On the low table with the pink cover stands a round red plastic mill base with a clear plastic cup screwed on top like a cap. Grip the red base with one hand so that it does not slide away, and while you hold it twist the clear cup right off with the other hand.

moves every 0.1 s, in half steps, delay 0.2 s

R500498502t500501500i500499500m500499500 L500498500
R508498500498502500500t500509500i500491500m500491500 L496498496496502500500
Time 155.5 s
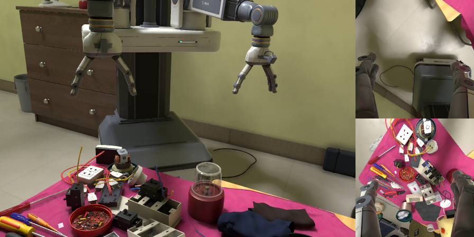C520 R455553446500600501596499529126t500425646i512574647m488574647e452491470 L572565510500600500404500472126t500575645i512426647m488426647e561501532

R520498501496504500500t500512500i500488500m500488500 L491500487490504501500
R542498500494510500500t500511500i500489500m500489500 L481504473478510503500
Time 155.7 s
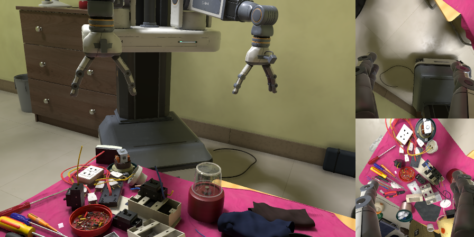C520 R455553445500600500596500528126t500428646i512571647m488571647e453491470 L572565509500600499404500472126t500575645i512426647m488426647e561501532

R564500500492514500500t500508499i500491499m500491499 L474508458468516504500
R580500497488518499500t500506500i500496500m500496500 L467512448460520504500
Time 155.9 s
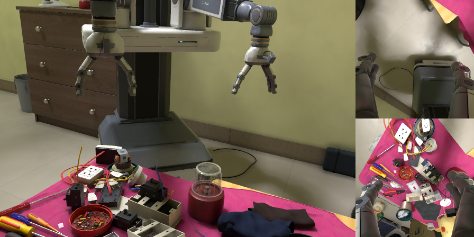C520 R459553445500600499597500525109t500436646i512562647m488562647e456491471 L570565507499600493403497475126t500575645i512426647m488426647e560501533

R588500497486522499500i500496500m500496500 L465516440454522505500
R592500497486522499500t500503502i500494501m500494501 L463518438450524505500
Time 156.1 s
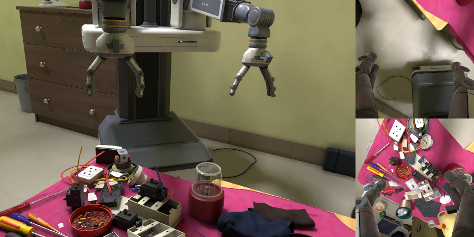C520 R467554445500600495598501519100t500441646i512558647m488558647e462491473 L567567501496598480402493482126t500575645i512426647m488426647e558503536

R592502499486522499500t500499500i500498500m500498500 L463520438450524507500
R592502499486522499500t500503500i500496500m500496500 L463522440450524507500
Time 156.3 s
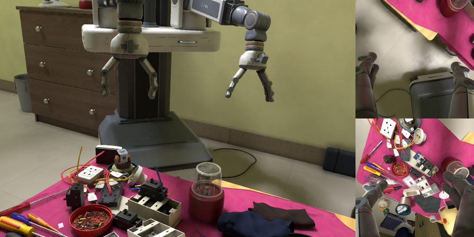C520 R476554444499600490599502511097t500442646i512556647m488556647e470492474 L563569494492593465401488492126t500575645i512426647m488426647e557507538

R590502497486522499500t500513500i500490500m500490500 L465526440450524505500
R588502497486522499500t500502500i500499500m500499500 L465528440450524505500
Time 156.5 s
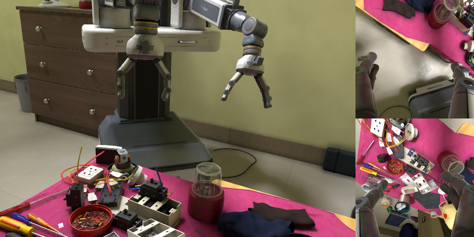C520 R485554444498599486600503504095t500442646i512554647m488554647e478493476 L559571488486586451401485503126t500575645i512426647m488426647e557512540

R586504497486522499500t500497499i500505499m500505499 L465530440450524507500
R586504497486522499500 L465532440450524507500
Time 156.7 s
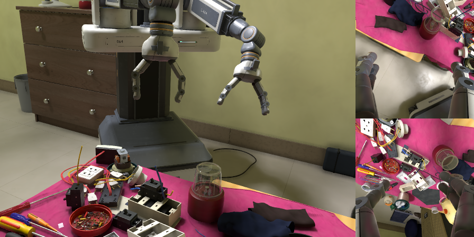C520 R494555443496598482600503496082t500450647i512549647m488549647e487493478 L555574481480576438402485514126t500575645i512426647m488426647e557519540

R586506499486522501500 L467536440450522505500
R586506499486522499500i500502500m500502500 L467538440450522505500
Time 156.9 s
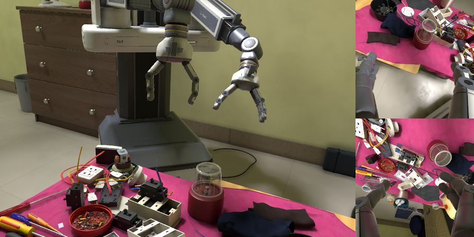C520 R503556442494597477599503488093t500444646i512554647m488554647e495494479 L551577475472564429404485524126t500575645i512426647m488426647e558527539

R584506499486522499500 L467540440450524507500
R580504499486520499500 L469540442450524507500
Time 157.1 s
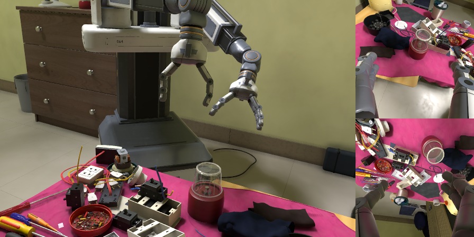C520 R511557442492596473598503480096t500443646i512556646m488556646e504496480 L548580469466551421406488533126t500575645i512426647m488426647e559537537

R574504498486520499500 L473540446454522505500
R560504499490516499500 L478534457462516504500
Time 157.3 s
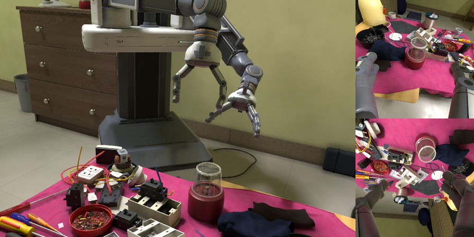C520 R519557441489595469596502472096t500443646i512556646m488556646e512497481 L544584463457536417410492543126t500575645i512426647m488426647e561548533

R542502500492512500500 L482524469472512502500
R524500499 L489512483484508501500
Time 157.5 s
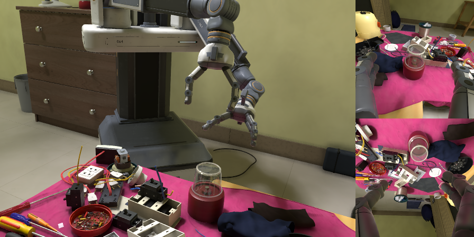C520 R526558441487593466594500466096t500443646i512556647m488556647e519498482 L542588458452524416413497549126t500575645i512426647m488426647e562558528

R510498501498502500500
hold
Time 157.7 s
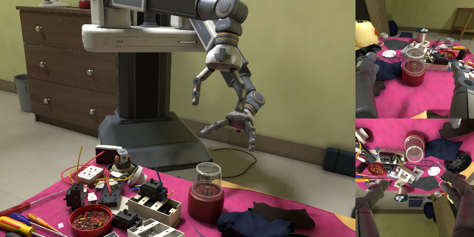C520 R529558440486593465593500464096t500443646i512556647m488556647e522499482 L541590456449518416414500552126t500575645i512426647m488426647e563563526

hold
hold
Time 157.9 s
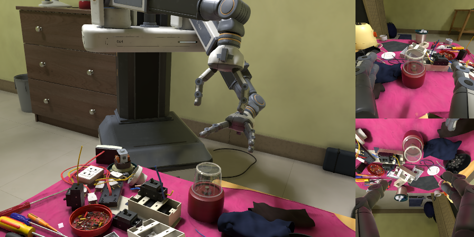C520 R529558440486593465593500463096t500443646i512556647m488556647e523499482 L541590456449518416415500552126t500575645i512426647m488426647e563563525

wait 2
R498496502 L498496502
hold
R498494502
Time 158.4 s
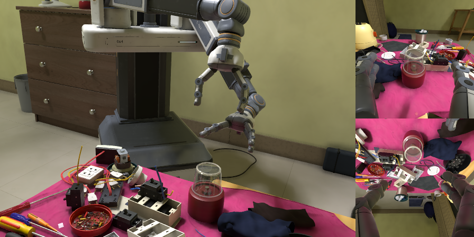C520 R529558440486593465593500464096t500443646i512556647m488556647e522499482 L541590456449518416415500552126t500575645i512426647m488426647e563563526

R498496500 L500496500
hold
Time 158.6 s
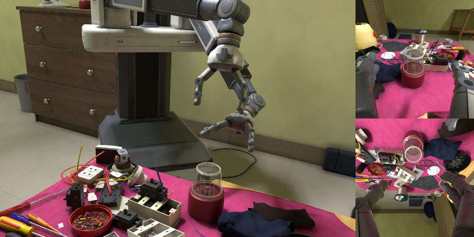C520 R529558441486593465593500464096t500443646i512556647m488556647e522499482 L540589456449518416415500552126t500575645i512426647m488426647e563563526

hold
R500498502
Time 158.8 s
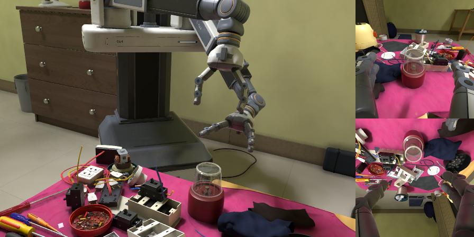C520 R529558440486593465593500464096t500443646i512556647m488556647e522499482 L541589456449518416415500552126t500575645i512426647m488426647e563563526

R500506502e500510500 L498506502e498510502
R500522502e500524500 L498522502e498526502
R500538502e500540500 L500540500e500544500
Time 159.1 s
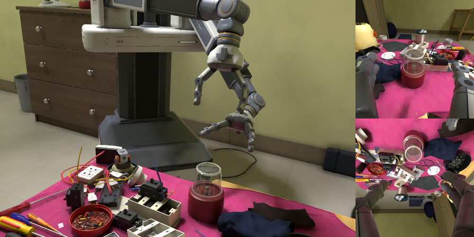C520 R529559440486593465593500464096t500443646i512556647m488556647e522499482 L540590456449518416415500552126t500575645i512426647m488426647e563564526

R498548500e500550500 L500550500e502554498
R498558500e500560500 L500558500e502562498
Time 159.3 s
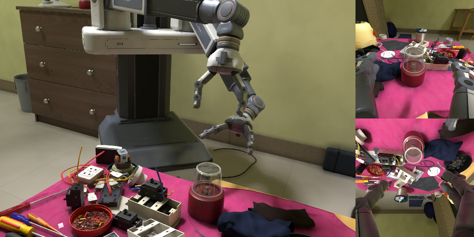C520 R529563440486593465593500464096t500443646i512556647m488556647e522503482 L540594456449518416415500552126t500575645i512426647m488426647e563568526

R498556500e500556500 L498554502e500558500
R500548502e500550500 L500548502e500552500
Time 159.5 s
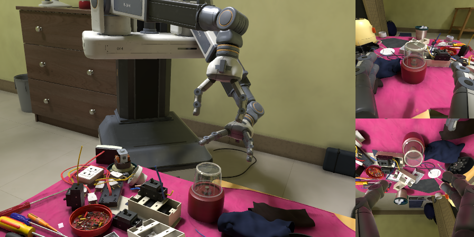C520 R529569440486593465593500464096t500443646i512556647m488556647e522509482 L540600456449518416415500552126t500575645i512426647m488426647e563574525

R500544502e500546500 L500544502e500550500
R500544502e500548500 L500544500e500550500
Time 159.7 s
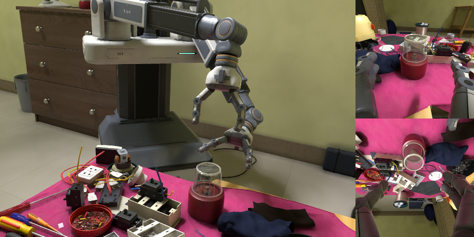C520 R529574440486593465593500464096t500443646i512556647m488556647e522515482 L540605456449518416415500552126t500575645i512426647m488426647e563579526

R500542500e500546500 L500542500e500548500
R500532500e500538500 L500534500e500540500
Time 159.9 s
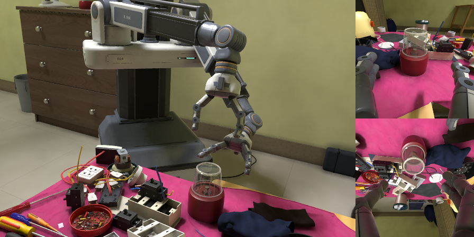C520 R529579441486593465593500464096t500443646i512556647m488556647e522520482 L540610456449518416415500552126t500575645i512426647m488426647e563584526

R500518502 L500518500
hold
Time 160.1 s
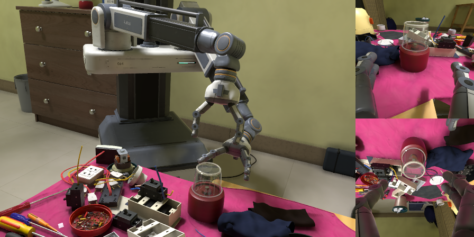C520 R529583440486593465593500464096t500443646i512556647m488556647e522524482 L541614456449518416415500552126t500575645i512426647m488426647e563588526

hold
R498500500
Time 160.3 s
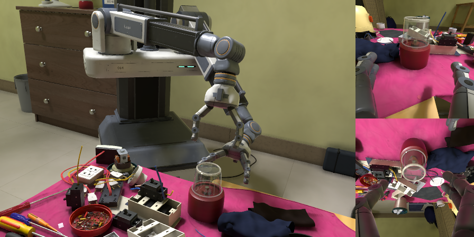C520 R529584441486593465593500464096t500443646i512556647m488556647e522524482 L541615456449518416415500552126t500575645i512426647m488426647e563589526

hold
hold
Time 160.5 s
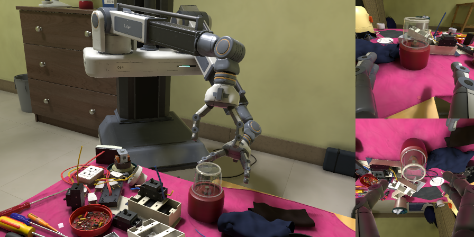C520 R529584441486593465593500464096t500443646i512556647m488556647e522525482 L541615456449518416415500552126t500575645i512426647m488426647e563589525

R496506496502500498500 L490506493500498500500
R495516490504500498500 L479514485498494500500
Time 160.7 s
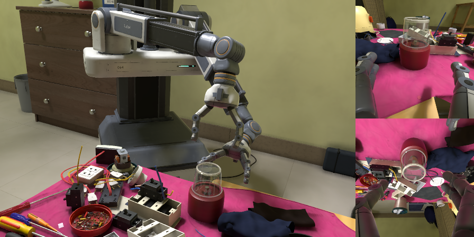C520 R529584440486593465593500464096t500443646i512556647m488556647e522525482 L541615456449518416415500552126t500575645i512426647m488426647e563589525

R491532481506500498500 L466524470498488500500
R489542477508500496500 L458530458500486500500
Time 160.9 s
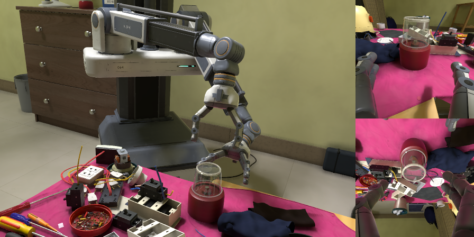C520 R528586439487593466593500464096t500443646i512556647m488556647e521526480 L539617455450517415414500551126t500575645i512426647m488426647e561590525

R487550475510500497500 L457530447500484502500
R487552475510500497500 L461526444500484500500t500497500i500504500m500504500
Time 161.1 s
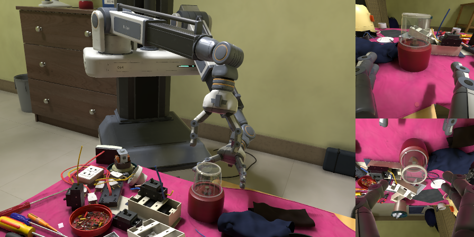C520 R527590437488594469593500464096t500443646i512556647m488556647e520529477 L535620451454517413411500546126t500575645i512426647m488426647e556593522

R491550479508500496500 L467520444500486500500t500495502i500504502m500504502
R491544483506502496500t500501500 L473514448500488500500t500497500i500503500m500503500
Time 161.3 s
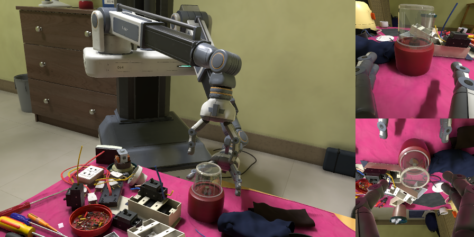C520 R526596435489595473593500464096t500443646i512556647m488556647e519533473 L531623445459517410409500541126t500574646i512427647m488427647e550596518

R495538490506500496500t500505500i500497500m500497500 L478508457500490500500t500497501i500502501m500502501
R496530492504500498500t500504500i500496500m500496500 L484506465500492500500t500490503i500508502m500508502
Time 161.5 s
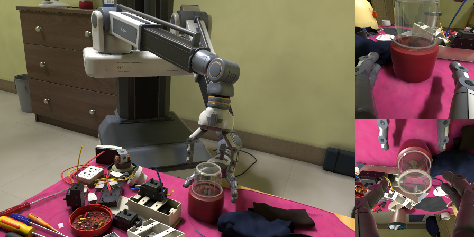C520 R525601433490596475593500463096t500443645i512556647m488556647e518537470 L528625439463517409407500538125t500571647i512429648m488429648e546598514

R496522494502500498500t500505501 L489502473500494500500t500497499i500503499m500503499
R498516496t500513500i500489501m500489501 L493502482498496500500
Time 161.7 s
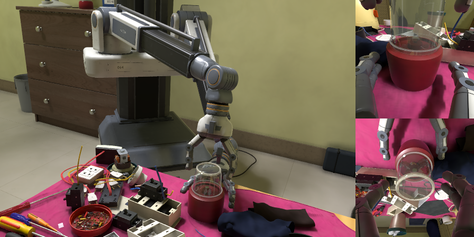C520 R525604432491597477593500463091t500446645i512554646m488554646e518540468 L526626436465517408406500535120t500569647i512432648m488432648e543599511

R498506498t500499500i500498500m500498500 L496498492t500502497i500500498m500500498
Rt500506500i500492500m500492500 L498498498t500497501i500502501m500502501
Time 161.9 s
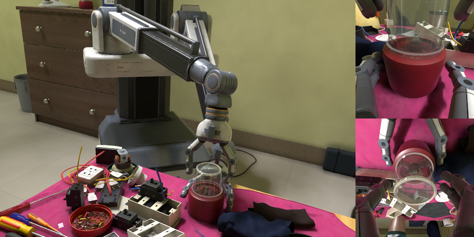C520 R525606432491597477593500463084t500450646i512551647m488551647e517541467 L525626433467517407406500534115t500566647i512435648m488435648e542600509

Rt500494500i500503500m500503500 Lt500485503i500511502m500511502
Rt500503500i500493500m500493500 Lt500494500i500506500m500506500
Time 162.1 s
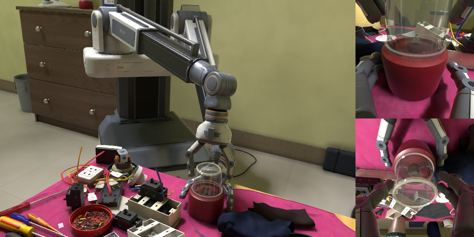C520 R525607432491597477593500463080t500451646i512548647m488548647e517542467 L525626433467517407406500533115t500567646i512435647m488435647e542600509

Rt500508500i500488500m500488500 Lt500492499i500508499m500508499
Rt500511500i500489500m500489500 Li500507498m500507498
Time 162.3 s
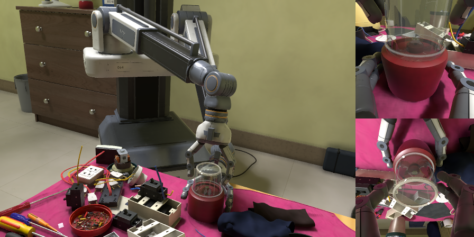C520 R525607432491597477593500463080t500451646i512548647m488548647e517542467 L525626433467517407406500533099t500557648i512442648m488442648e542600509

Rt500509500i500490500m500490500 Lt500495499i500509499m500509499
Rt500502499i500497499m500497499 Lt500501500i500501500m500501500
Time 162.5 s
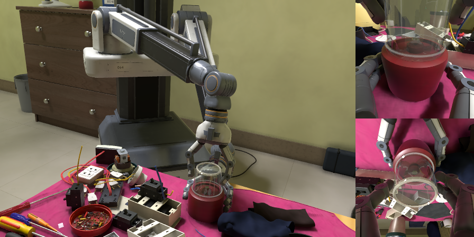C520 R525606432491597477593500463067t500456646i512541647m488540647e517542467 L525626433467517407406500533096t500557646i512444647m488444647e542600509

Rt500514498i500489498m500489498 Lt500488501i500509501m500509501
Rt500526495i500481496m500482496 Lt500475500i500517501m500517501
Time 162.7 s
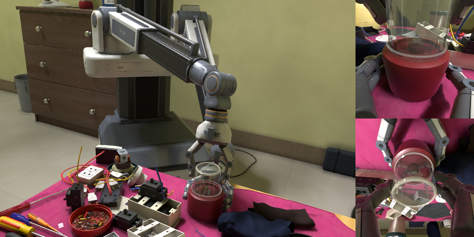C520 R525606432491597477593500463067t500455646i512540647m488539647e517542467 L525626433467517407406500533095t500558646i512445646m488446646e542600509

Rt500529494i500479496m500479496 Lt500471500i500521501m500521501
Rt500531493i500476495m500477495 Lt500470498i500526499m500525499
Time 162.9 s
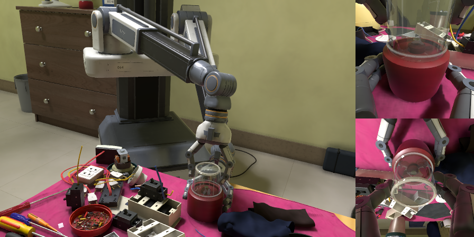C520 R525607432491597477593500463065t500457646i512539646m488538646e517542467 L525626433467517407406500533093t500556646i512446647m488446647e542600509

Ri500475495 Lt500469497m500526499
hold
Lt500469497
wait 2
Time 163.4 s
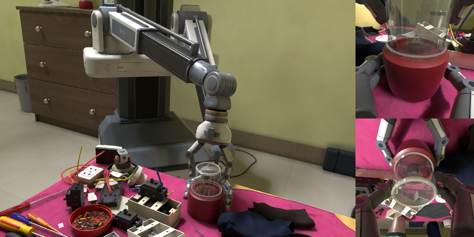C520 R525606432491597477593500463064t500457645i512539646m488538646e517542467 L525626433467517407406500533092t500555646i512446647m488446647e542600509

hold
hold
R500494502
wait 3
R500496502500490500500
R500496502500478500500
R498496502500460500500
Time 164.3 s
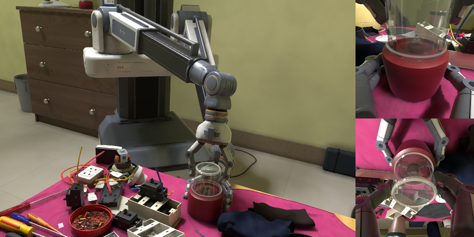C520 R525606432491597477593500463064t500457645i512539646m488538646e517542467 L525626433467517407406500533092t500555646i512446647m488446647e542600509

R498496502500442502500
R496494502500424502500
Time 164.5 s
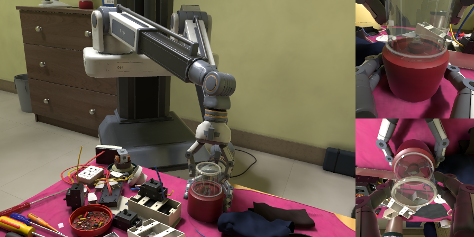C520 R525606432494597476596500472064t500457645i512539646m488538646e515542468 L525626433468517407406500533092t500555646i512446647m488446647e542600509

R496494502500412502500
R494496502500406500500
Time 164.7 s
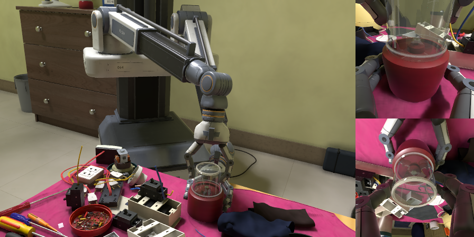C520 R525606432498597476600500493064t500457645i512539646m488538646e512542468 L525626433468517407406500533092t500555646i512446647m488446647e541600509

R494496500500406502500t500528494i500476496m500478496
R496496500500406502500t500525495i500479496m500480496
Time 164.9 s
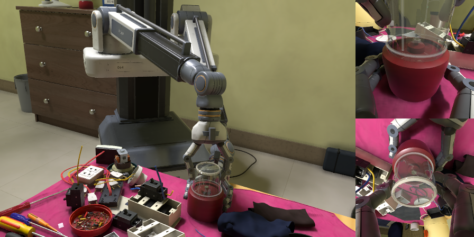C520 R525606432506597476597500524064t500457645i512539646m488538646e508541468 L525626433467517407406500533092t500555646i512446647m488446647e542600509

R496496498500406502500t500523496i500480497m500481497
R496496498500406502500t500522496i500481497m500483497
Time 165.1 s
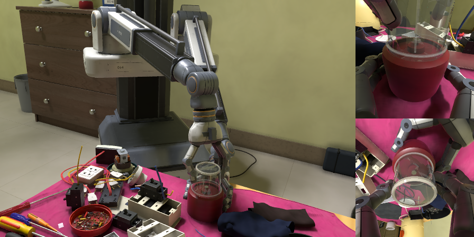C520 R524606432513597480584500554064t500457645i512539646m488538646e504541466 L525626433467517407406500533092t500555646i512446647m488446647e542600509

R496496498500408502500t500516498i500486498m500487498
R496496498498426500500t500506500i500495500m500496500
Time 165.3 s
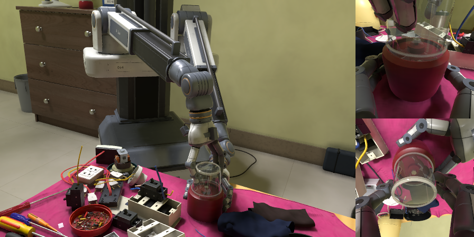C520 R524606432519597485562499578065t500457645i512539646m488538646e501541462 L525626433467517407406500533092t500555646i512446647m488446647e542600509

R496496498498448500500t500499500i500501500m500501500
R498496500498472502500t500498500i500502500m500502500
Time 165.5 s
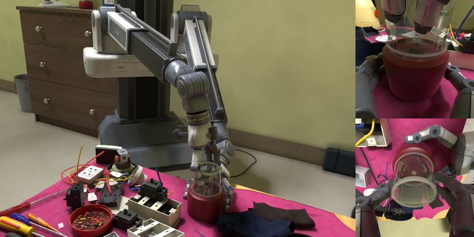C520 R524606432523597492535499594065t500457645i512539646m488538646e500541459 L525626433467517407406500533092t500555646i512446647m488446647e542600509

R498496500498492502500t500497500i500503500m500503500
R500496502500514500500t500496500i500503500m500503500
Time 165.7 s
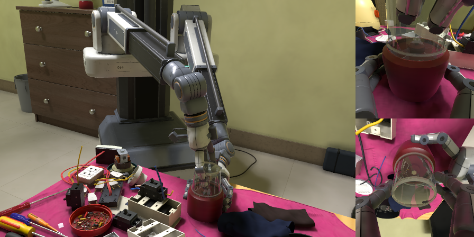C520 R524606432524597495521500598068t500455646i512541647m488540647e499541457 L525626433467517407406500533092t500555646i512446647m488446647e542600509

R500498502500532500500i500503500m500503500
R502498504500556500500t500499500
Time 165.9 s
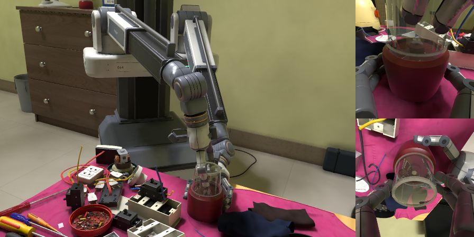C520 R524606432524597495520500598071t500454646i512543647m488542646e499541458 L525626433467517407406500533092t500555646i512446647m488446647e542600509

R502498504498578500500t500501500i500502500m500503500
R504496504500596500500
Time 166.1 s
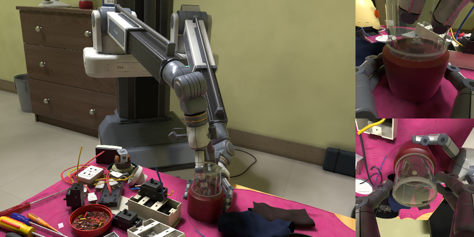C520 R524606432523597492533500594075t500452646i512544647m488543646e500541460 L525626433467517407406500533092t500555646i512446647m488446647e542600509

R504496504500604498500
R506496502500608498500
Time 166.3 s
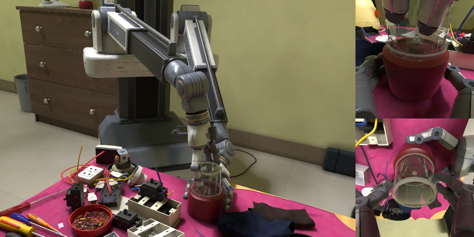C520 R524606432519597486559500581075t500452646i512545647m488544646e502541464 L525626433467517407406500533092t500555646i512446647m488446647e542600509

R504496502498608500500m500501500
R504496500500608500500
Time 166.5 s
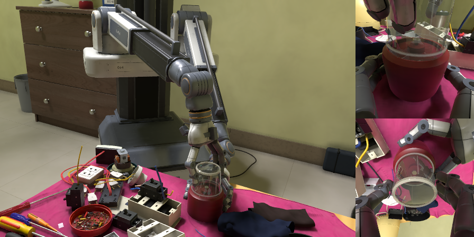C520 R524606432513597480584500554076t500453646i512545647m488545646e506541467 L525626433467517407406500533092t500555646i512446647m488446647e542600509

R504496500500604498500m500499500
R504498500500586498500t500504500i500497500m500496500
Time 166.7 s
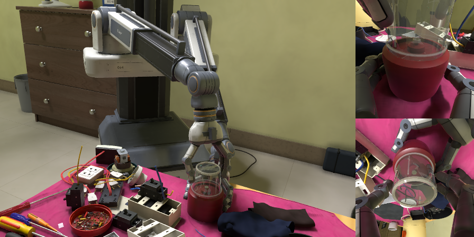C520 R525606432505597476598500520076t500453646i512545647m488546646e511541468 L525626433467517407406500533092t500555646i512446647m488446647e542600509

R502498500498562500500t500503500
R500496500500534500500t500504500i500495500m500495500
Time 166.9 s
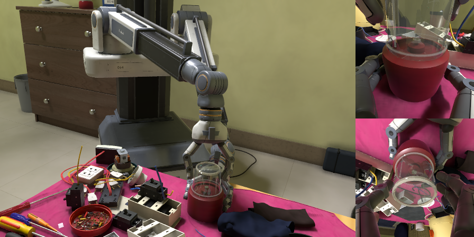C520 R525606432497597476599500485075t500453645i512545647m488545646e515541467 L525626433467517407406500533092t500555646i512446647m488446647e542600509

R500496502500514500500t500499500i500495500m500495500
R500496502500504500500i500495500m500495500
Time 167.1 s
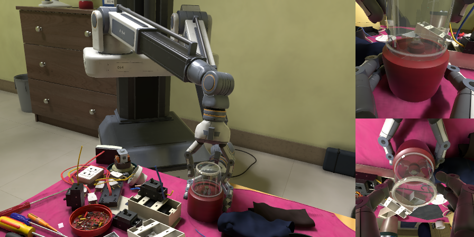C520 R525606432492597477594500466072t500454646i512543647m488543646e517541467 L525626433467517407406500533092t500555646i512446647m488446647e542600509

R500498502500500500500t500505500
R500498500500486500500t500518498i500488499m500489499
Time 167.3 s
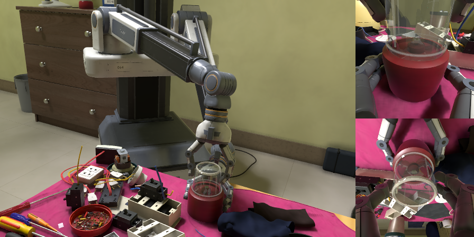C520 R525606432491597477593500464070t500454646i512541647m488540647e517541467 L525626433467517407406500533092t500555646i512446647m488446647e542600509

R498496502500468500500t500529495i500480497m500481497
R498496502500444500500t500530494i500478496m500478496
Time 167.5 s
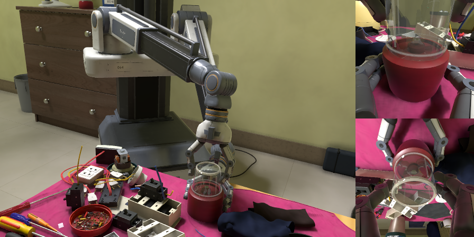C520 R525606432491597477593500464068t500455646i512540647m488539647e517541467 L525626433467517407406500533092t500555646i512446647m488446647e542600509

R496496502500426500500i500477496m500477496
R496496502500416500500t500527495i500479496m500479496
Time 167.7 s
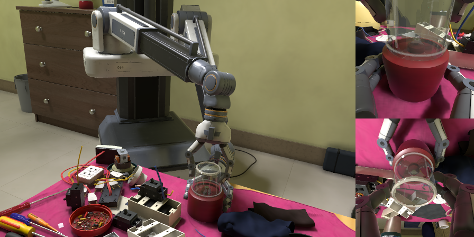C520 R525606432494597477597500477065t500457645i512539647m488539647e514541468 L525626433467517407406500533092t500555646i512446647m488446647e542600509

R496498500500414502500t500525495i500480496m500480496
R496498500498414502500t500524496i500482497m500482497
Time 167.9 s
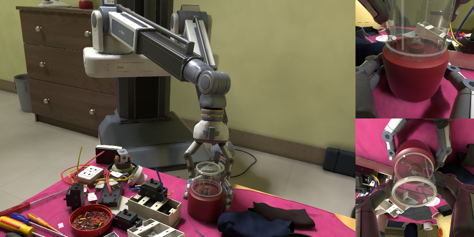C520 R525606432501597476600500504065t500457645i512539647m488538647e510541468 L525626433467517407406500533092t500555646i512446647m488446647e542600509

R496496500498414502500t500523496
R496498500500414500500t500522496i500483497m500483497
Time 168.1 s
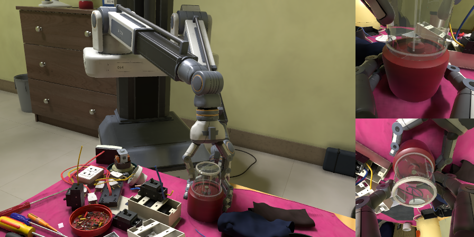C520 R525606432508597478594500534065t500457645i512539647m488538646e507541467 L525626433467517407406500533092t500555646i512446647m488446647e542600509

R496498498500414502500
R496498498500414502500m500484497
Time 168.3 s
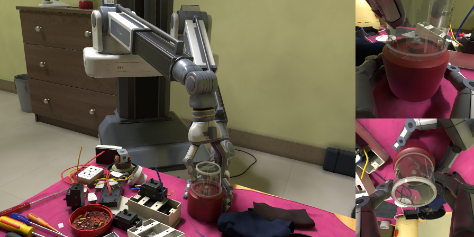C520 R524606432515597480580500560065t500457645i512539647m488538647e503541465 L525626433467517407406500533092t500555646i512446647m488446647e542600509

R496498498500416502500
R496498498500432500500
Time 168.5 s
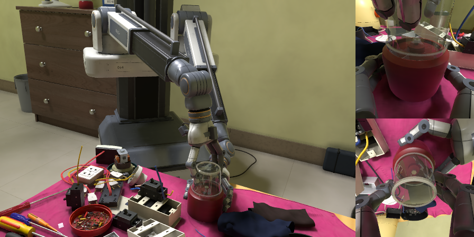C520 R524606432520597486559500581065t500457645i512539646m488538646e501541462 L525626433467517407406500533092t500555646i512446647m488446647e542600509

R498496498498452500500
R500494500498474500500
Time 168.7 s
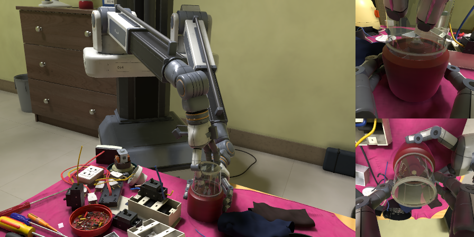C520 R524606432523597492534499594065t500457645i512539646m488538646e500541458 L525626433467517407406500533092t500555646i512446647m488446647e542600509

R500490500
hold
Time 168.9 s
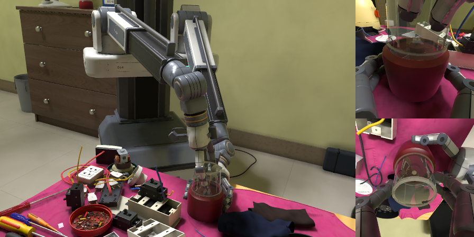C520 R524606432524597495520500598065t500457645i512539646m488539646e499541457 L525626433467517407406500533092t500555646i512446647m488446647e542600509

hold
hold
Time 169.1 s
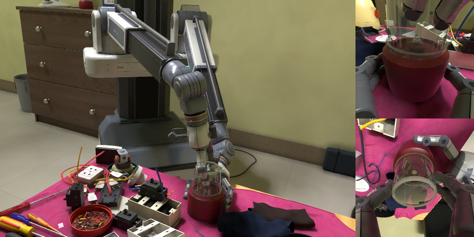C520 R524605432524597496518500598065t500457645i512539646m488539646e499540457 L525626433467517407406500533092t500555646i512446647m488446647e542600509

R500488502500502500500
R498476504500506500500
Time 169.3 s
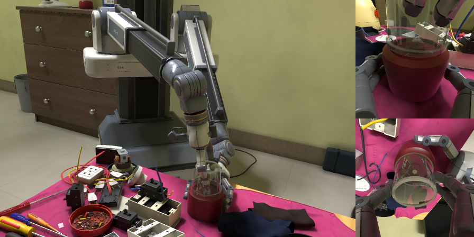C520 R524605431524597495519500598065t500457645i512539646m488539646e499540457 L525626433467517407406500533092t500555646i512446647m488446647e542600509

R492460506500512500500
R481452509500518500500 Lt500476500i500519500m500519500
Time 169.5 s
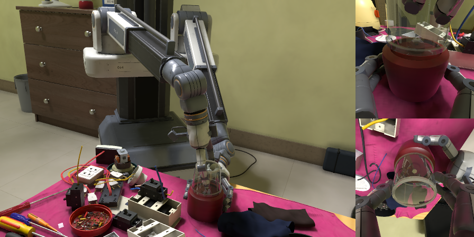C520 R524603432524597495520500598065t500457645i512539646m488539646e499539457 L525626433467517407406500533092t500555646i512446647m488446647e542600509

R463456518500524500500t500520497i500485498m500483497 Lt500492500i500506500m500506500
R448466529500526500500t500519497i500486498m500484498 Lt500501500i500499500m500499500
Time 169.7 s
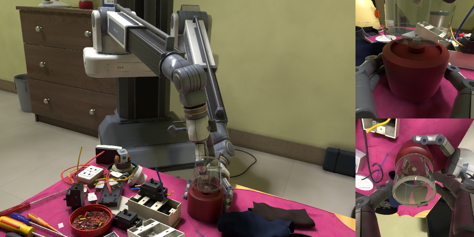C520 R522599432524597494526500597064t500457645i512538646m488539646e498535459 L525626433467517407406500533092t500555646i512446647m488446647e542600509

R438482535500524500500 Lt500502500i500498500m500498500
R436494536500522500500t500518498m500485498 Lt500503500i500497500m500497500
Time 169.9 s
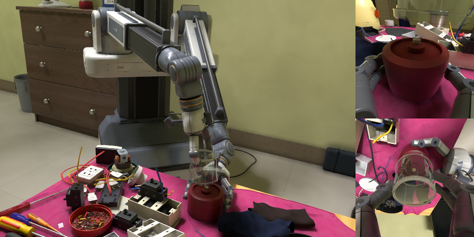C520 R517595435523597492535500594064t500457645i512538646m488538646e494532463 L525626433467517407406500533095t500557645i512445647m488445647e542600509

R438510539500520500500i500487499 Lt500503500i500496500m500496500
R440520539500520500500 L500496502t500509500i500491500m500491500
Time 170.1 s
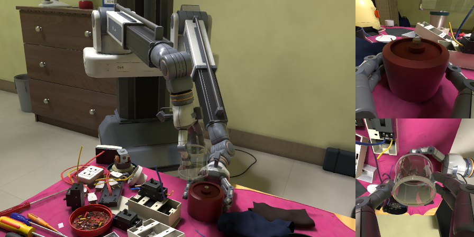C520 R511595439522597490542500591064t500457645i512538646m488539647e488532468 L525626433467517407406500533098t500558646i512444647m488444647e542600509

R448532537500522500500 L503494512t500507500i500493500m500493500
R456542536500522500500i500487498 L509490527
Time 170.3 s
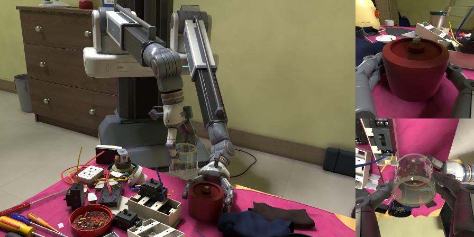C520 R505597443522597488548500588064t500457645i512538647m488539647e483533473 L525626433467517407406500533105t500562646i512440647m488440647e542600509

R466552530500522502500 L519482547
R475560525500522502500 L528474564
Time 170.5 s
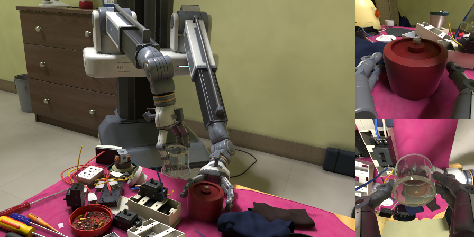C520 R501601446521597487555500584064t500457645i512538647m488539647e480537478 L526625435467517407406500533113t500566646i512436647m488436647e542599511

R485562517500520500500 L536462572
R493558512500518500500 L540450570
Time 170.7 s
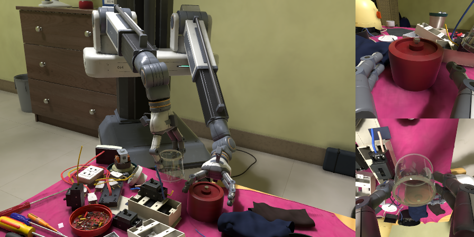C520 R498607449519597485561500579064t500457645i512538647m488539647e478542481 L529623441467517407406500533113t500566646i512436647m488436647e545597517

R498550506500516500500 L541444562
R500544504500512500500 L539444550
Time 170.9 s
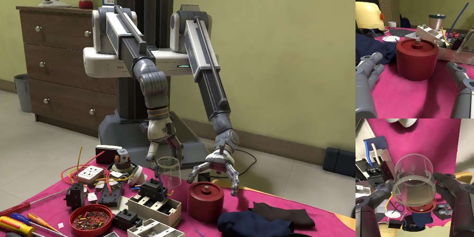C520 R497614450518597484566500575064t500457645i512538647m488539647e478547483 L533619448467517407406500533113t500566646i512436647m488436647e548592524

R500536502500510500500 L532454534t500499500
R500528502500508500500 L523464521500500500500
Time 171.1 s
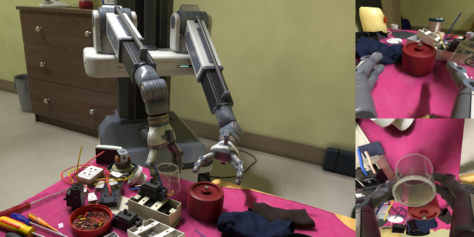C520 R497619450517597483570500572064t500457645i512538647m488539647e478551483 L537613454467517407406500533113t500566646i512436647m488436647e551587529

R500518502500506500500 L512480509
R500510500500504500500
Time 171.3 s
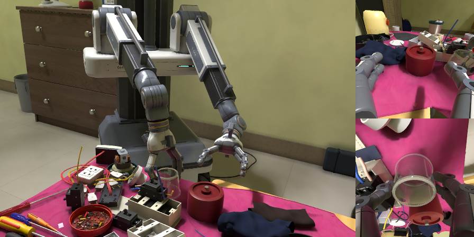C520 R497622450517597483572500570064t500457645i512538647m488539647e479554483 L540610456467517407406500533113t500566646i512436647m488436647e553584531

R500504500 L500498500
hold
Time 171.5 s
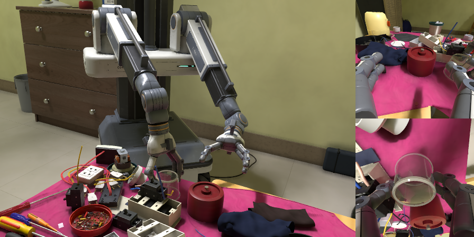C520 R497623450517597483573500568064t500457645i512538646m488538646e479555483 L540609456467517407406500533113t500565646i512436647m488436647e553583532

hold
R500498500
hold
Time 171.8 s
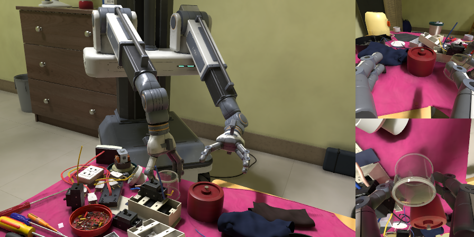C520 R497623450516597483573500568064t500457645i512538646m488538647e479555483 L540609456467517407406500533113t500565646i512436647m488436647e553583532

hold
hold
R500498500
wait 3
R500502500t500513499i500491499m500490499
R500504500498502500500t500504500i500497500m500497500
Rt500499500i500501500m500501500
R500504500500504500500t500498500i500502500m500502500
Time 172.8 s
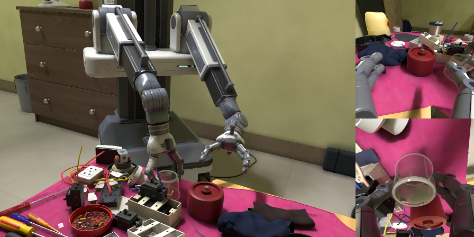C520 R497623450516597482573500568065t500457645i512539646m488539647e479555483 L540609456467517407406500533113t500565646i512436647m488436647e553583532

R500498500t500497500i500503500m500503500
R500490500t500496500i500505500m500505500
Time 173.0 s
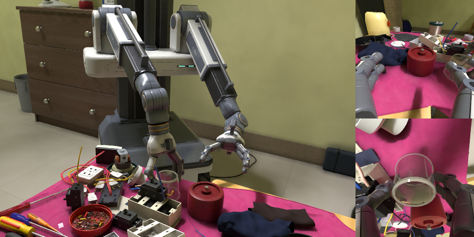C520 R497623450516597482574500567068t500455645i512540646m488540647e479555483 L540609456467517407406500533113t500565646i512436647m488436647e553583532

R500478502t500489500i500514500m500513500
R500468502t500492500i500511500m500511500
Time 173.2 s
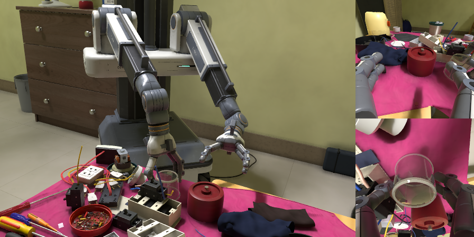C520 R497623450516597482574500567072t500453645i512542646m488542647e479555483 L540609456467517407406500533113t500565646i512436647m488436647e553583532

R498456502t500495500
R496448504
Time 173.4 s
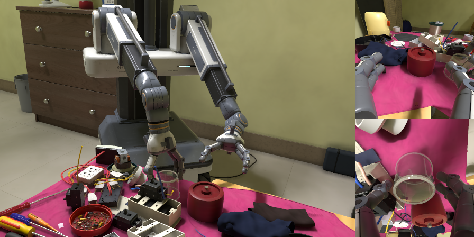C520 R497620450516597482574500567087t500447646i512551647m488551647e479552484 L540609456467517407406500533113t500565646i512436647m488436647e553583532

R496434506
R494424508
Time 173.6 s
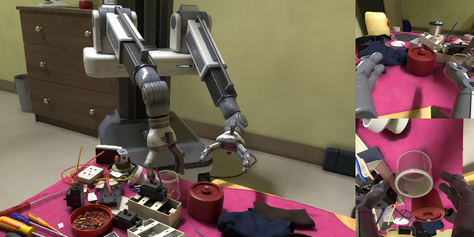C520 R497615451516597482574500567089t500446646i512552646m488553647e479548484 L540609456467517407406500533113t500565646i512436647m488436647e553583532

R491418510
R489422509
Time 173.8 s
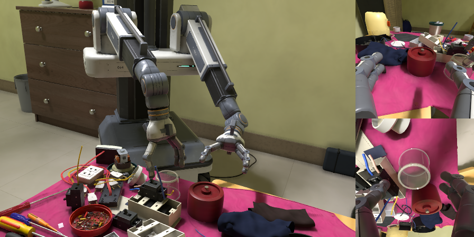C520 R496608451516597482574500567090t500446646i512553646m488553647e478542485 L540609456467517407406500533113t500565646i512436647m488436647e553583532

R491436510
R494454506
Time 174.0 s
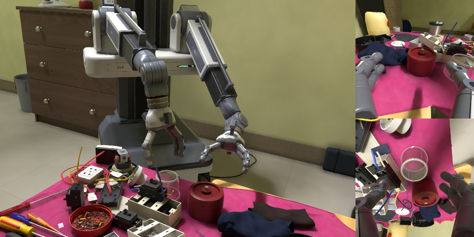C520 R495600452516597482574500567090t500446646i512553646m488553647e477536487 L540609456467517407406500533113t500565646i512436647m488436647e553583532

R498476504
hold
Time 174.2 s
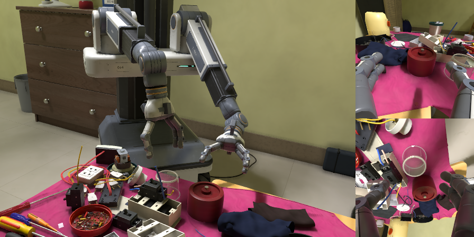C520 R494595453516597482574500567090t500446646i512553646m488553647e476532487 L540609456467517407406500533113t500565646i512436647m488436647e553583532

hold
hold
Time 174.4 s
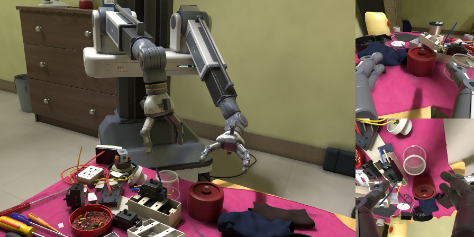C520 R494594453516597482574500567090t500446646i512553646m488553647e476531488 L540609456467517407406500533113t500565646i512436647m488436647e553583532

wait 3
R500500500
hold
hold
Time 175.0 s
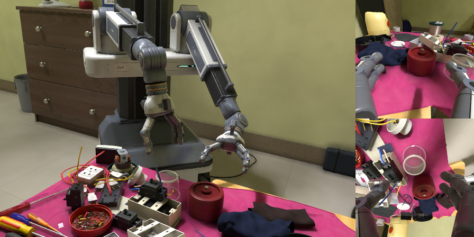C520 R495594453516597482574500567090t500446646i512553646m488553647e476531487 L540609456467517407406500533113t500565646i512436647m488436647e553583532

hold
hold
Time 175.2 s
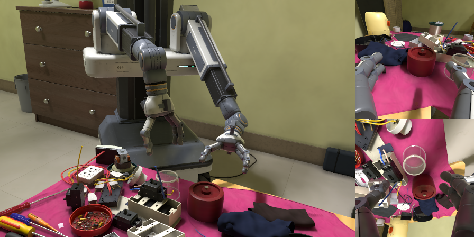C520 R495595453516597482574500567090t500446646i512553646m488553647e476531487 L540609456467517407406500533113t500565646i512436647m488436647e553583532

hold
hold
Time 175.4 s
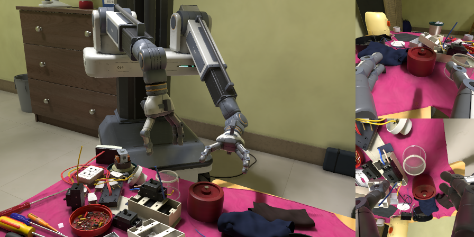C520 R495595453516597482574500567090t500446646i512553646m488553647e476531487 L540609456467517407406500533113t500565646i512436647m488436647e553583532

hold
hold
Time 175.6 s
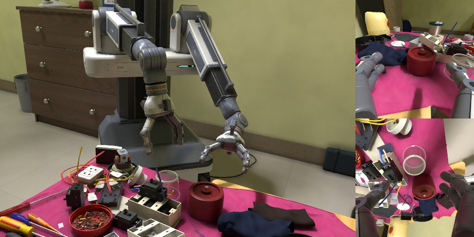C520 R495595453516597482574500567090t500446646i512553646m488553647e476531487 L540609456467517407406500533113t500565646i512436647m488436647e553583532

hold
hold
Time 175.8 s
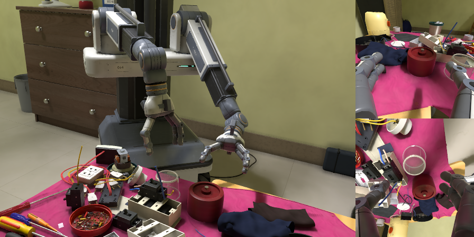C520 R495595453516597482574500567090t500446646i512553646m488553647e476531487 L540609456467517407406500533113t500565646i512436647m488436647e553583532

hold
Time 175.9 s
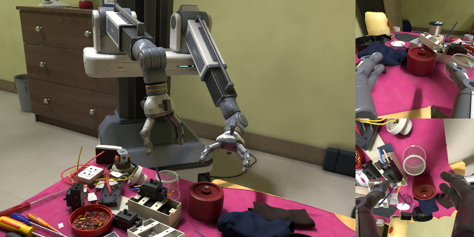C520 R495595453516597482574500567090t500446646i512553646m488553647e476531487 L540609456467517407406500533113t500565646i512436647m488436647e553583532

hold
hold
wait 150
done
